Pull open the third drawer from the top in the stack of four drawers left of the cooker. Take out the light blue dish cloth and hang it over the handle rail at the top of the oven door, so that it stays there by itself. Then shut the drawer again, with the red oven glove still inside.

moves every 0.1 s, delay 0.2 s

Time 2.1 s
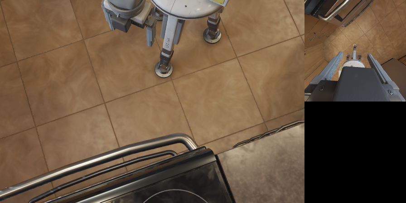C578 R490685326500600500410500543080e524636403

hold
R504504499500501500500
R511512498499502499500
R522522496498504498500
R531530494496506497500
R537537493496507497500
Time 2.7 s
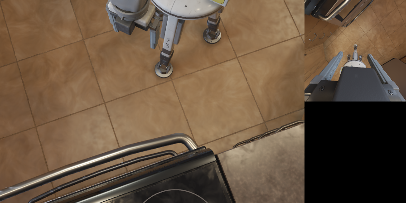C578 R493688326501600499411501545080e524635404

R539540493496508496500
R540541492496508496500
R540540492496508496500
R540540492495508496500
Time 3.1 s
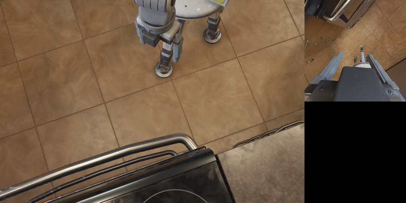C578 R508704323505600494416508553080e528634408

R539541492495508496500
R540541492496507496500
R540542492496507496500
R539542492496508496500
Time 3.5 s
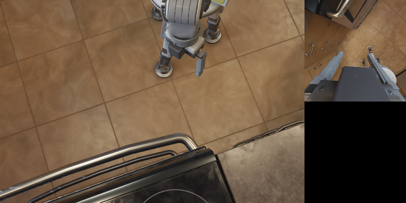C578 R525721319509599487423516562080e530634410

R538542492495508496496
R536542491496507497500
R536543491496507497500
R536544490496507496500
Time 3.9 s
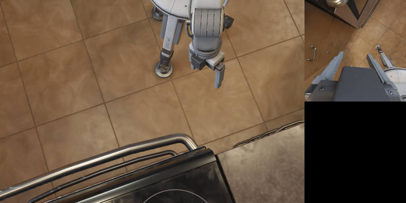C578 R541738316513597480431523569076e531635405

R536544490495508496495
R535545490495508496500
R534545491496507497497
R532546490496507497500
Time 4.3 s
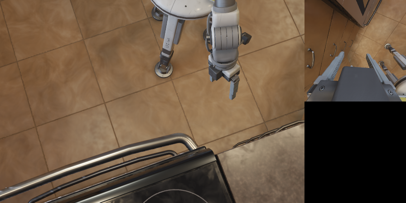C578 R557759312515595472441531575071e534640390

R533546490496507496496
R531546489496507496500
R531547489496507497495
R530548489496506497500
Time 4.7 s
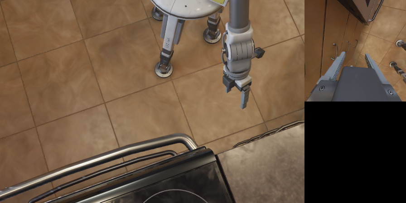C578 R569775308517593467450537578064e540646378

R530548489496506497495
R528547488496507497500
R529547488496507497496
R527547489496506497500
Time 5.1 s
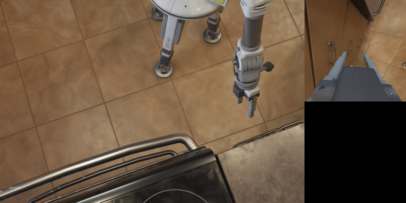C578 R582795304517590461459543580054e553659364

R526545490496506497500
R522537491497505497500
R516527493498504498500
R510515496
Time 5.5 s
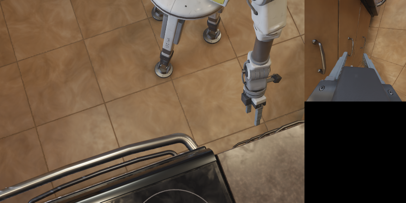C578 R593816299517587454469549582050e567680353

R504506499499501500503
hold
R500500500500500500495
hold
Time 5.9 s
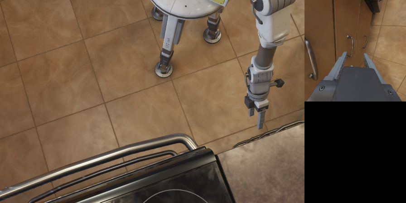C578 R596819298516587453471550582053e570684352

R500500500
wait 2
R501501499500500500492
R503508494
R506517488500500500487
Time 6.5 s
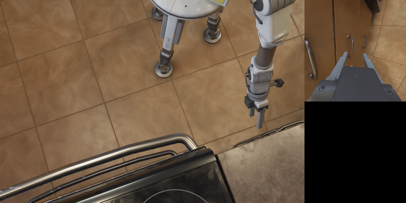C578 R596820298516587453471550582048e570684352

R510527480
R512533475500499500497
R511533476
R508529481
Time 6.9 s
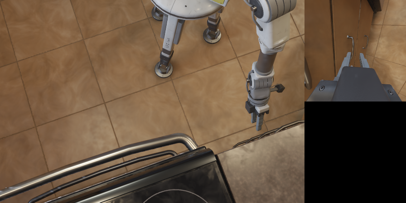C578 R599828292516587453471550582024e573695348

R506523487
R503517490
R502509495
hold
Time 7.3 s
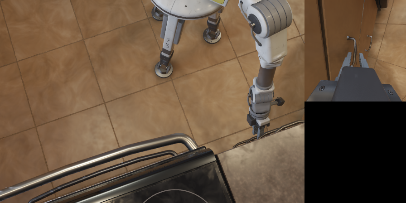C578 R602839285517587453470550582024e575707346

R500500500
hold
hold
R500500500500500500476
hold
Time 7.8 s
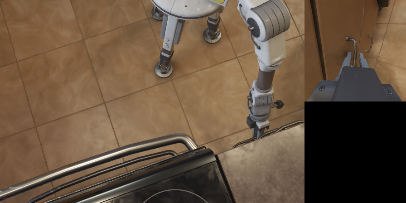C578 R602840284517587453470550581024e575708345

hold
hold
hold
hold
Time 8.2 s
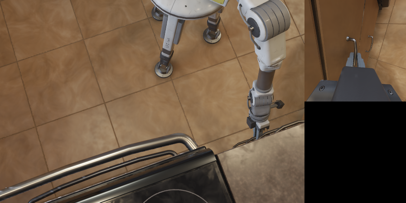C578 R603840284517587453470550581010e575708345

R499501504
R496501510
R493501519e498494500
R490501528e497489501
R488501534e497489501
R487501537503500501500
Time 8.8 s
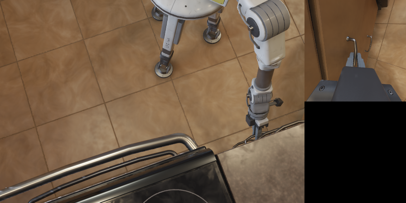C578 R601840287517586453470550581010e574706345

R485501542504500501500
R483501546505500501500
R482501550505500502500
R482501550505500502500
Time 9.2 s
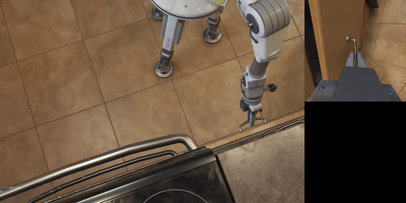C578 R596840301516587454470549582010e573702346

R482501550505500502500
R482501550505500502500
R482501550505500502500
R482501549505500502500e502499501
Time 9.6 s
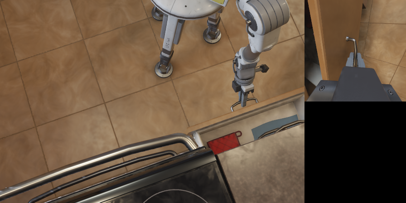C578 R588840324515590460469543585010e571698346

R484501545505500502500e503501501
R485501539504500502500e504503501
R489501530503500501500
R491501522503500501500
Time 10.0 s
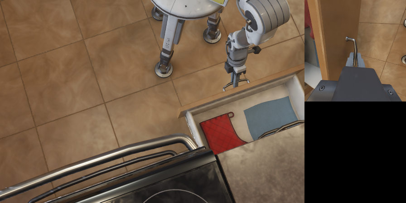C578 R582840340513593465468538587010e571698346

R494501514
hold
hold
hold
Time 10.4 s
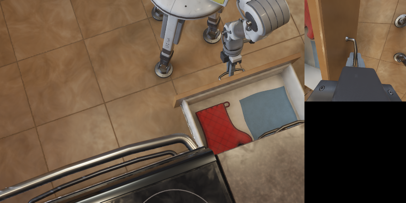C578 R579840350512594467468535588010e571699346

R499501501500500500515
R499501501500500500509
hold
hold
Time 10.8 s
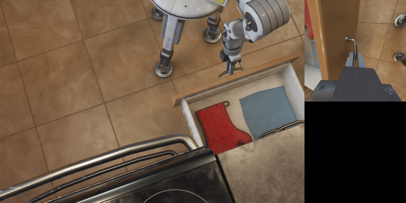C578 R579841350512594468468535588020e571699346

R500498500
R499490503
R498479506
R498464505
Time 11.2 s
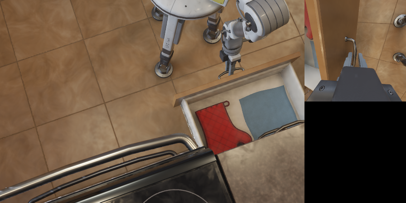C578 R579840350512594467468535588019e571699346

R500453501501500501500
R505451492502497502500e494439531
R510456483503492503500e495444534
R514472477504487504500e498463526
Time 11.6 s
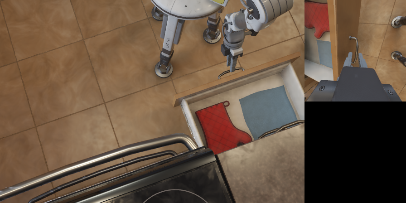C578 R578827352512594468468534588019e569685351

R517488475506484505500e504482516
R517499475507483506500e509496509
R517501475507482506500e511502505
R517501475506482505500
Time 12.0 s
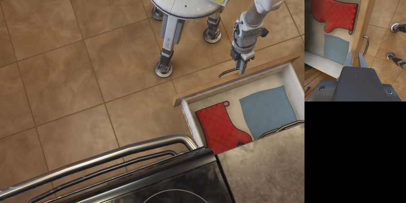C578 R583815344511596475452527584019e568668361

R517502475506482505500
R516502475506482506500
R516502475506482506505
R517507475507482506500e507520489
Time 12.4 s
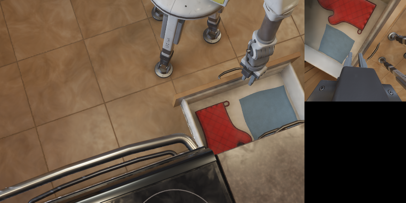C578 R590815333508599487431515570019e573670362

R515515476506483505517e506527484
R511530481504488504500
R507541489503492502510
R504539495
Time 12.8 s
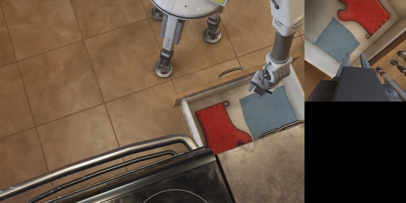C578 R597818323502600497414503551038e577678359

R501527498500499500500
R501514500
hold
hold
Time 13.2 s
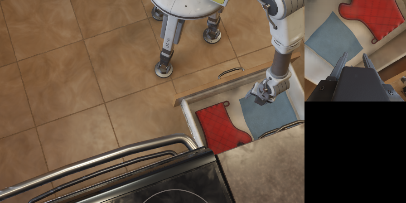C578 R599833320500600501411500545048e580693353

hold
R500510500
R500520500500501500500
R501531501
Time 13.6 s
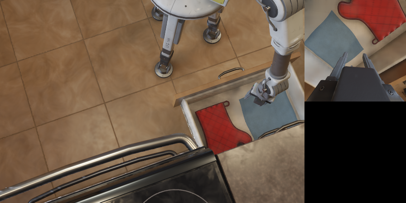C578 R599835320500600500411500545048e580695353

R501536501500502500500
R501534501
R501525500
R501516500
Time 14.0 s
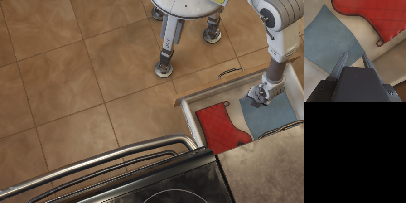C578 R599849321500600501412499547048e582707350

R500511500
R500506500
hold
hold
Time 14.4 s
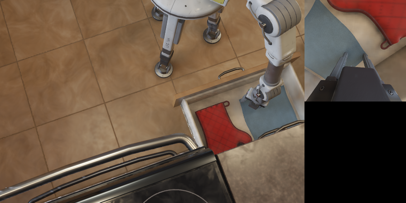C578 R599853320500600500412500547048e583710350

R499505501500501500490
R500504501500501500490
R500504501500501500490
R500503501500500500490
R499503501500501500490
R499502501500501500490
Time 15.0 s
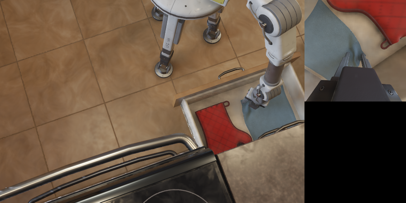C578 R600853320500600500412500548030e583710350

R499502501500501500490
R500502501500501500490
hold
R500502500500500500495
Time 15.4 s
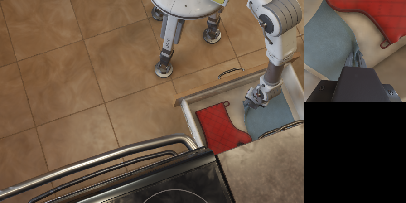C578 R599852320500600500413500549016e583710350

hold
R499502500500501500500
hold
hold
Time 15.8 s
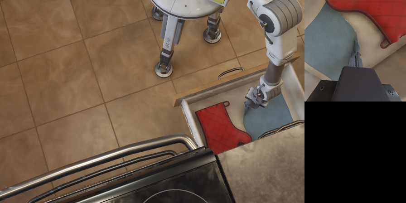C578 R600852320499600500413500549002e583710350

hold
R500500500
R500494500e498493498
R499485500e498484498
R499476500e499476499
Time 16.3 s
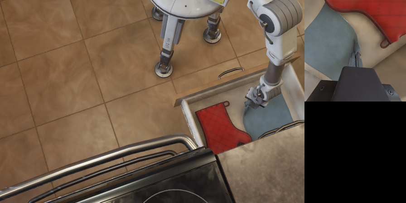C578 R600852321499600500413499550002e583709350

R500472501e500472500
R500469500e499470501
R500476500e499476500
R500479500e500479500
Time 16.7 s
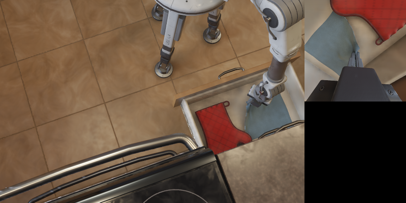C578 R599842321500600500413500550002e583701350

R501481500e501481500
R500486500e501486500
Re501494500
hold
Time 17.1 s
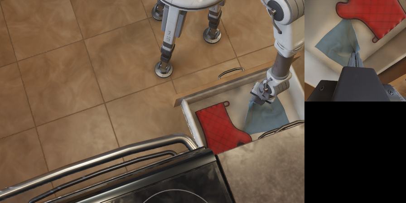C578 R599833320500600500414500550002e583692350

hold
hold
hold
hold
hold
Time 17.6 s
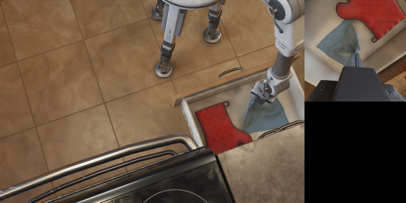C578 R599833321500600500413500550002e583691350

R499491500500501499500
R498481500499502499500
R497468501498503498500
R496458501498504498500
R495449501498505498500
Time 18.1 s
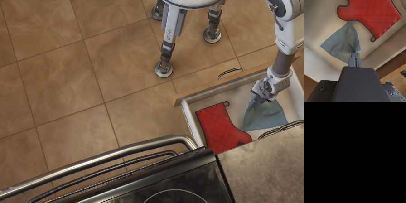C578 R599828321501600499414501552002e582687350

R495445501497506498500
R494443501497506498500
R493443501498506498500
R491443500498506498500
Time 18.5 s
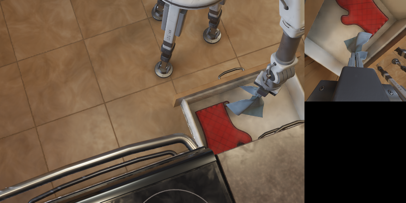C578 R597804321504600494419507558002e577662356

R489443499497506498500
R486445498497506497500
R483446497497506497500
R479447495497506497500
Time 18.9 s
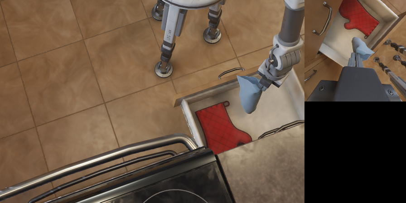C578 R593783321507599490424512564002e571648364

R475449494497507498500
R470451492497507498500
R467454491497506498500
R463457489497506497500
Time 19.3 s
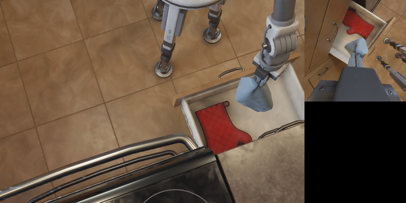C578 R582759318510598484432519571002e557629378

R461459488497507497500
R460462488497507498500
R458462487497506498500
R457463486497506498500
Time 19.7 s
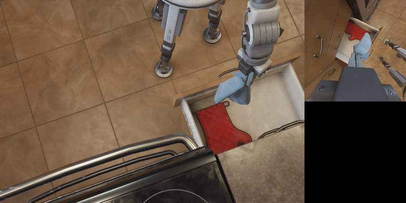C578 R569744314512597479438524575002e548623385

R457463486497506497500
R457463487497506497500
R457463487497506497500
R458464487497506498500
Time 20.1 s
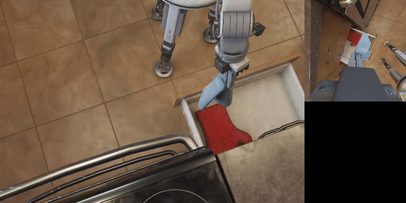C578 R549726308514595473447531579002e537617396

R458464486497506498500
R458463486497506498500
R458463487497507498500
R457463486497507497500
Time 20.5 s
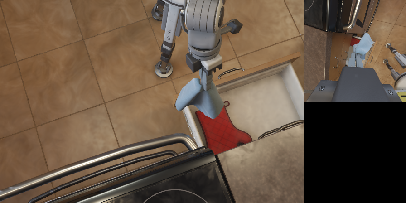C578 R533713303515594468454535582002e534616399

R457465485497506497500
R458468480497505498500
R461472475497505498500
R464477468498504498500
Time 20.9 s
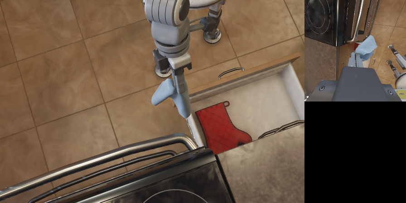C578 R514697296515591462464541584002e529616399

R468483463498503499500
R474491459498502500500
R477496457499502500500
R481500455
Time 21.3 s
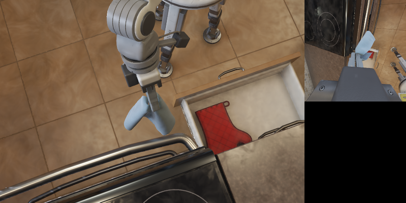C578 R502689284515590460468543584002e526620389

R484502454
R486504455
R486506457
R488513463
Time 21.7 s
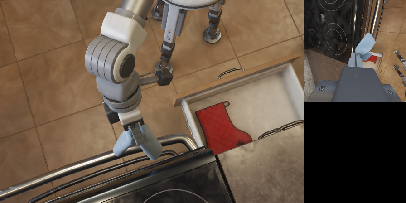C578 R494689265515590460469543585002e520631371

R491521471
R495528484
R497532495
R499533502
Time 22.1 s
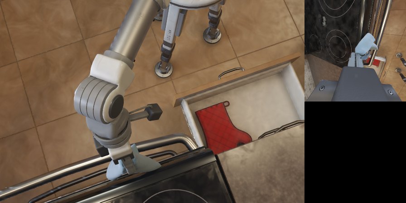C578 R490696252515590460469543585002e514646357

R499535504
R498535506
R497534508
R496533509
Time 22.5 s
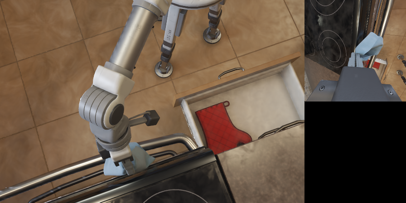C578 R489710252515590459469543585002e514646356

R497532510
R497527508
R498520506
R499511503
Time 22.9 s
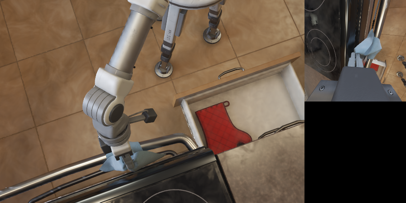C578 R488724256515590459469543585002e513646357

hold
hold
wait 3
R501493498
R502484495
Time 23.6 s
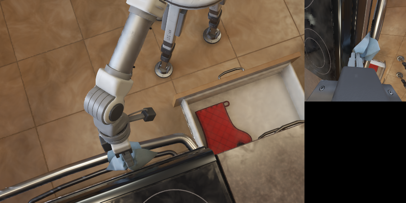C578 R487728257515590459469543585002e512646357

R503474491
R503467489
R504463489
R504461490
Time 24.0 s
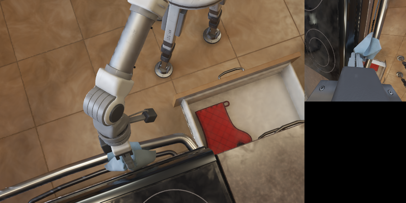C578 R488722255515590459469544585002e513646357

R504460491
R502461493
R502463495
R501465497
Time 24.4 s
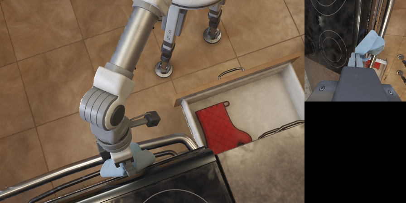C578 R489706251514590459469543585002e514647356

R501473497
R500481498
R500491499
R500496500
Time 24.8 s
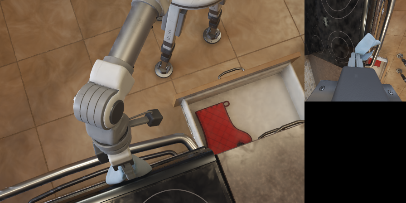C578 R490692249514590459469543585002e512651353

hold
hold
hold
hold
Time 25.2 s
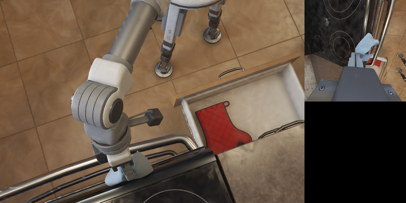C578 R490690249514590459469543585002e511652353

hold
hold
hold
hold
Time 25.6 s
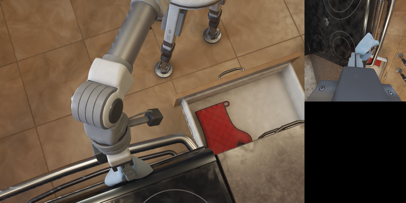C578 R490690249515590459469543585002e511652353

hold
hold
hold
hold
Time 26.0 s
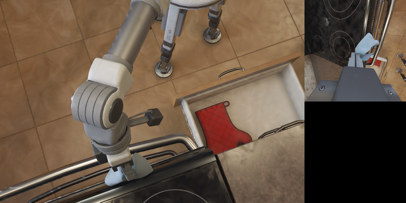C578 R490690249515590459469543585002e511652353

hold
hold
R501499496498500499500
R503498492496500498500
R504497489494500498500
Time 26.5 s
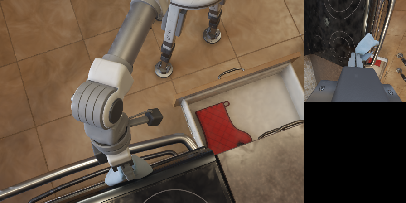C578 R490689249515590459469544585002e511652353

R504496488493500498500
R504496489493500498500
R503498491495500498500
R502499495
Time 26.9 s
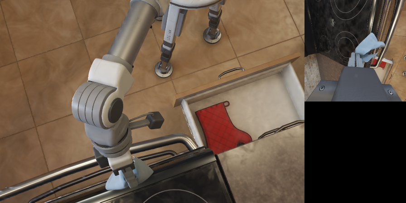C578 R492688245517586451471551581002e511651353

hold
hold
hold
hold
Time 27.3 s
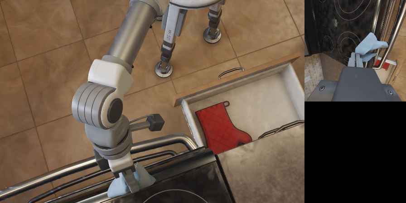C578 R492688243518584449471554579002e511651354

hold
hold
hold
hold
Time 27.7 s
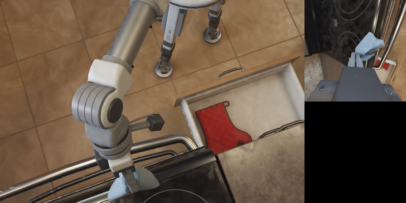C578 R492688243518584449471554579002e511651354

hold
hold
hold
hold
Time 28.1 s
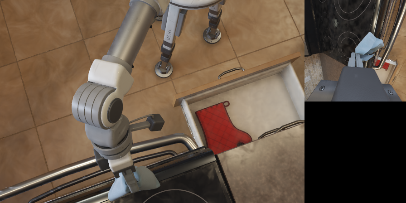C578 R492688243518584449471554579002e511651354

R500507501
R499515502
R499521503
R498523505
R497525509502500501500e506492505
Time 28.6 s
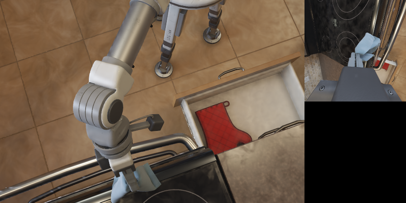C578 R492692243518584449471554579002e511650354

R495525513504500501500e506494504
R495525513504500502500
R495527512505501502500
R498529509505500502500
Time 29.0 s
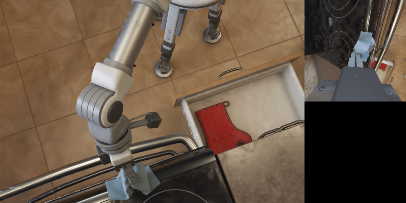C578 R490703248517586452471551581002e514646357

R498530508505500501500
R497530509504500501500
R496529510
R496527511
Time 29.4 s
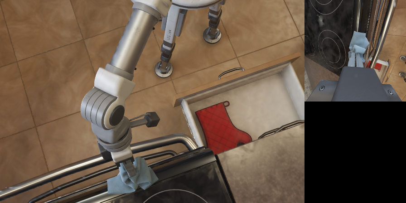C578 R489714251515589457470545584002e514646356

R495525512
R497521510
R498515507
R499508503
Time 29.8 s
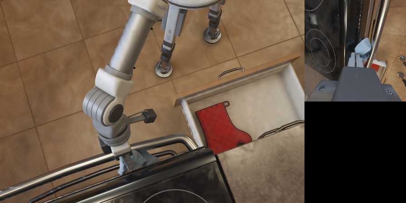C578 R488725256515590458470544584002e513646357

hold
hold
hold
R497502506
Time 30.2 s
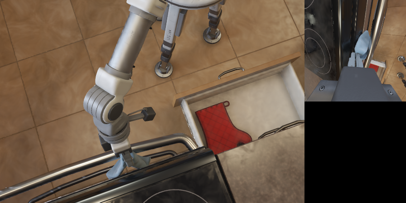C578 R487728257515590458470544584002e513646357

R495505513
R493508520
R493510524
R491514525
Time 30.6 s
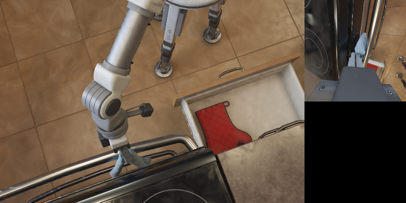C578 R486729260515590458470544584002e512644359

R491516524
R493519521501500500500
R493521519
R495523513
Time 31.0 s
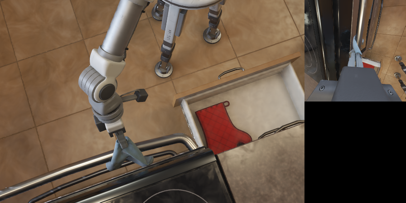C578 R483735270515590458470544584002e510640363

R497524508
R500524503
R499524501
R499523500
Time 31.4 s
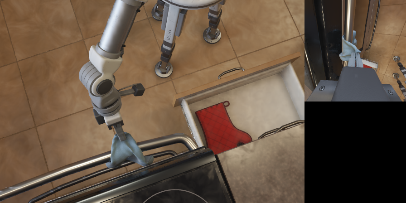C578 R481746275515590459470544585002e507642363

R500523500
R500520500
R500516500
R500508500
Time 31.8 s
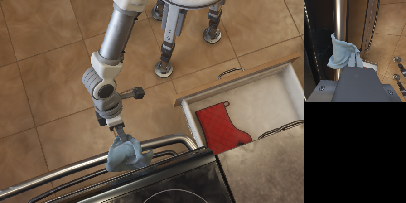C578 R481755275515590459470544585002e504646361

hold
hold
R500500500
hold
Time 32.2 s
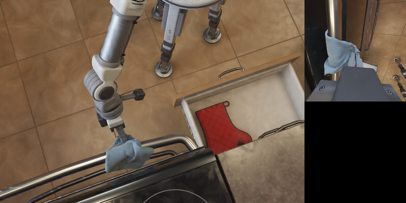C578 R481757275515590459470544585002e503647360

hold
hold
hold
hold
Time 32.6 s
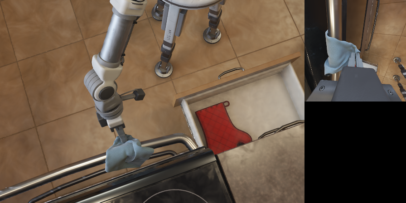C578 R481757275515590459470544585002e503647360

hold
hold
hold
R500500500500500500526
hold
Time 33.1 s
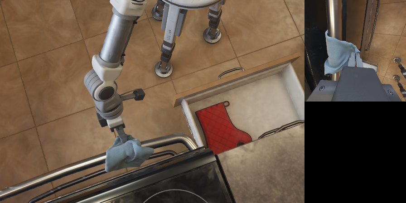C578 R481757275515590459470544585002e503647360

hold
hold
R499499502
R498496506
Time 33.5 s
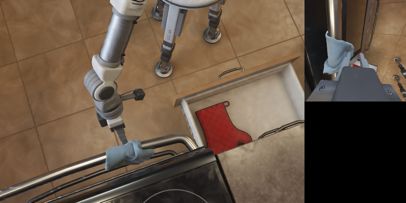C578 R481757275515590459470544585028e503647360

R496492512
R494489518
R492488523
R490489527
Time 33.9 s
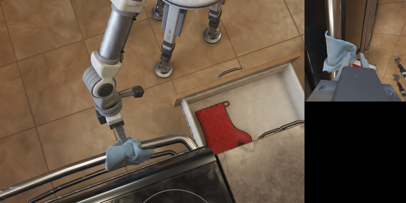C578 R480756278515590459470544585028e503645362

R490490527
R492492522
R495495514
hold
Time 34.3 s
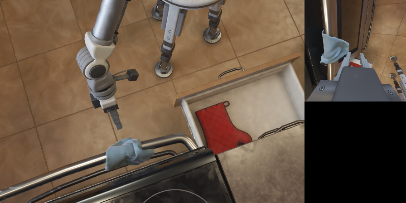C578 R476751288515590459470544585028e501638369

R500500502
hold
R500500500
hold
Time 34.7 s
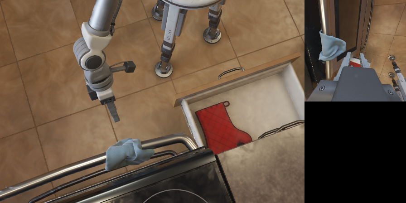C578 R475750292515590459470544585028e501637372

hold
hold
hold
R505507505500500500503
R510516511500500500493
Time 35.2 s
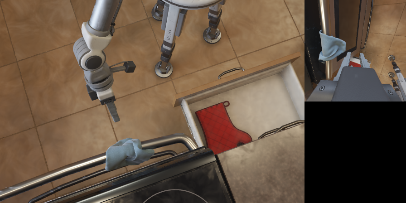C578 R475750291515590459470544585028e501637372

R517526519
R521534525500500500485
R525538528
R526540529501500500481
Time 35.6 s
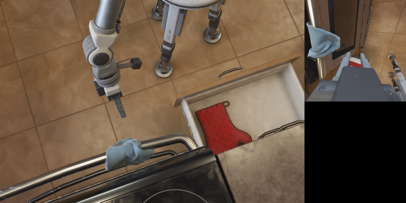C578 R480757297515590459470544585031e500637373

R527542529
R527542530501500500488
R527542531
R528540529
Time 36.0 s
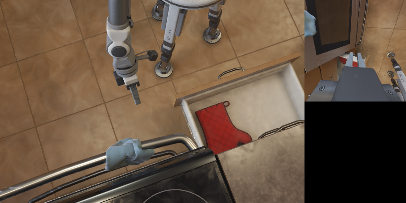C578 R491774309515590460470543585007e489641375

R530539527500500500500
R532538525
R534538524e466566508
R536537523500500500493e475566503
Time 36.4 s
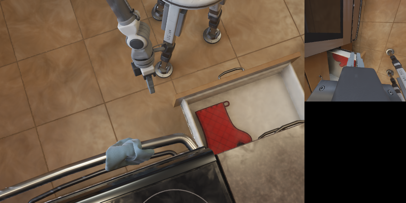C578 R504793322514591460469542585007e460668385

R538535522
R539535521
R542535520
R543534519
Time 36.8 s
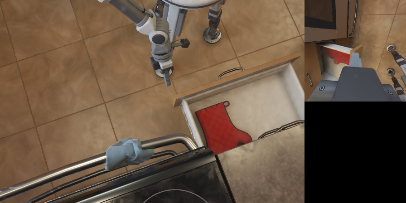C578 R519808331514591460469542585000e452694385

R544533518e512563486
R544532517
R544532516
R543531514
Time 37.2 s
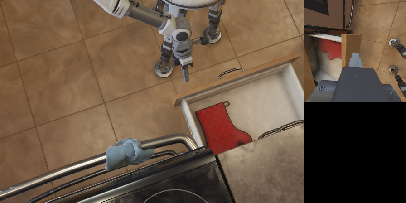C578 R535820338514591460470542585000e455713380

R535526502e530530474
R526520487e533507463
R520512472499500500500e531493461
R518507463498500499500e526494470
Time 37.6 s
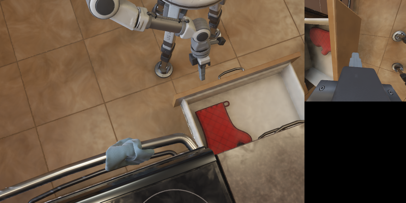C578 R551831340514591460469542585000e465733372

R517503455497500499500e521497479
R519502449496500498500
R519501447495500498500
R518500447495500498500
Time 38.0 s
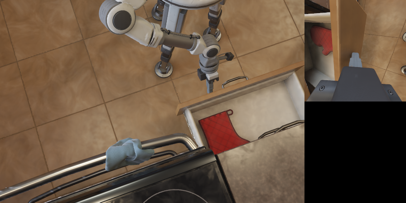C578 R558834325515589458470545584000e477731359

R518499448495500498500
R518499447495500498500
R518499448495500499500e530493480
R518500448495500499500e534492479
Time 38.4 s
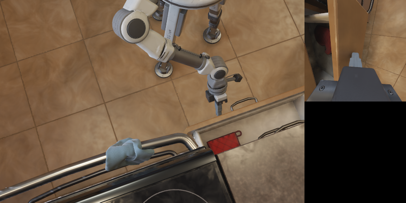C578 R567835301518586452471551581000e489731350

R517499452495500499500e529497485
R515500457496500498500
R512499465
R509500474
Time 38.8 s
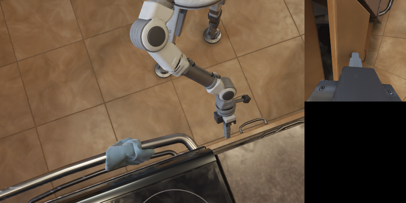C578 R573835283519583447472556578000e499729344

R507500481
R505500484
R503499490
R501499496
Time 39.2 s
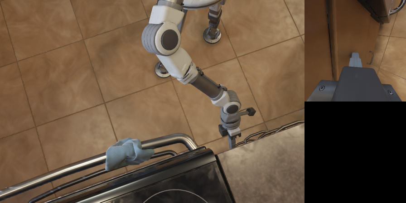C578 R578835272519582446473557577000e509728341

hold
hold
R497498510
R492494520500500500526
R487486532
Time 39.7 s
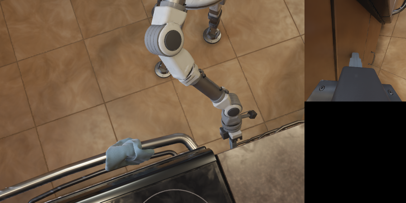C578 R578834271520582446473557577000e510728340

R483479539500500500540e462490512
R480474542500500500540e459487515
R480474538500500500540
R485479530500500500535
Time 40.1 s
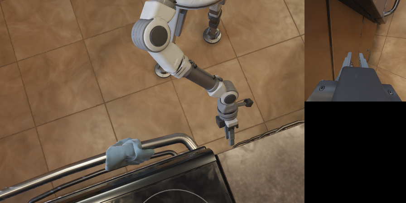C578 R573829283520582446472557577030e498725344

R490485521
R495493511
hold
R499500500
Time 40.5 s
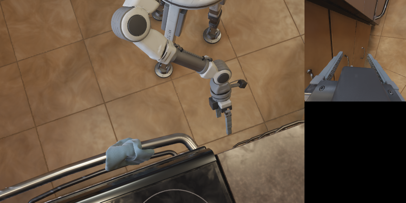C578 R567820296520582446473558577080e486720349

hold
hold
hold
hold
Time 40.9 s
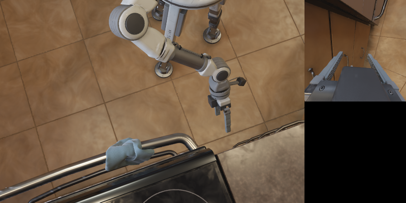C578 R566820296520582446473558577080e486719349

hold
hold
hold
hold
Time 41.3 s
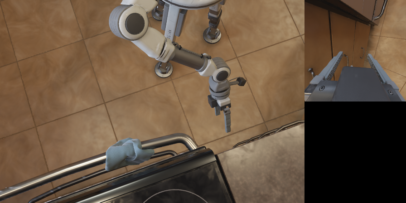C578 R566820296520582446473558577080e486719349

hold
hold
hold
hold
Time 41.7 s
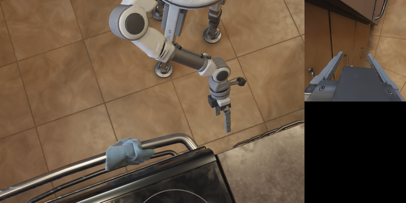C578 R566820296520582446473558577080e486719349

done
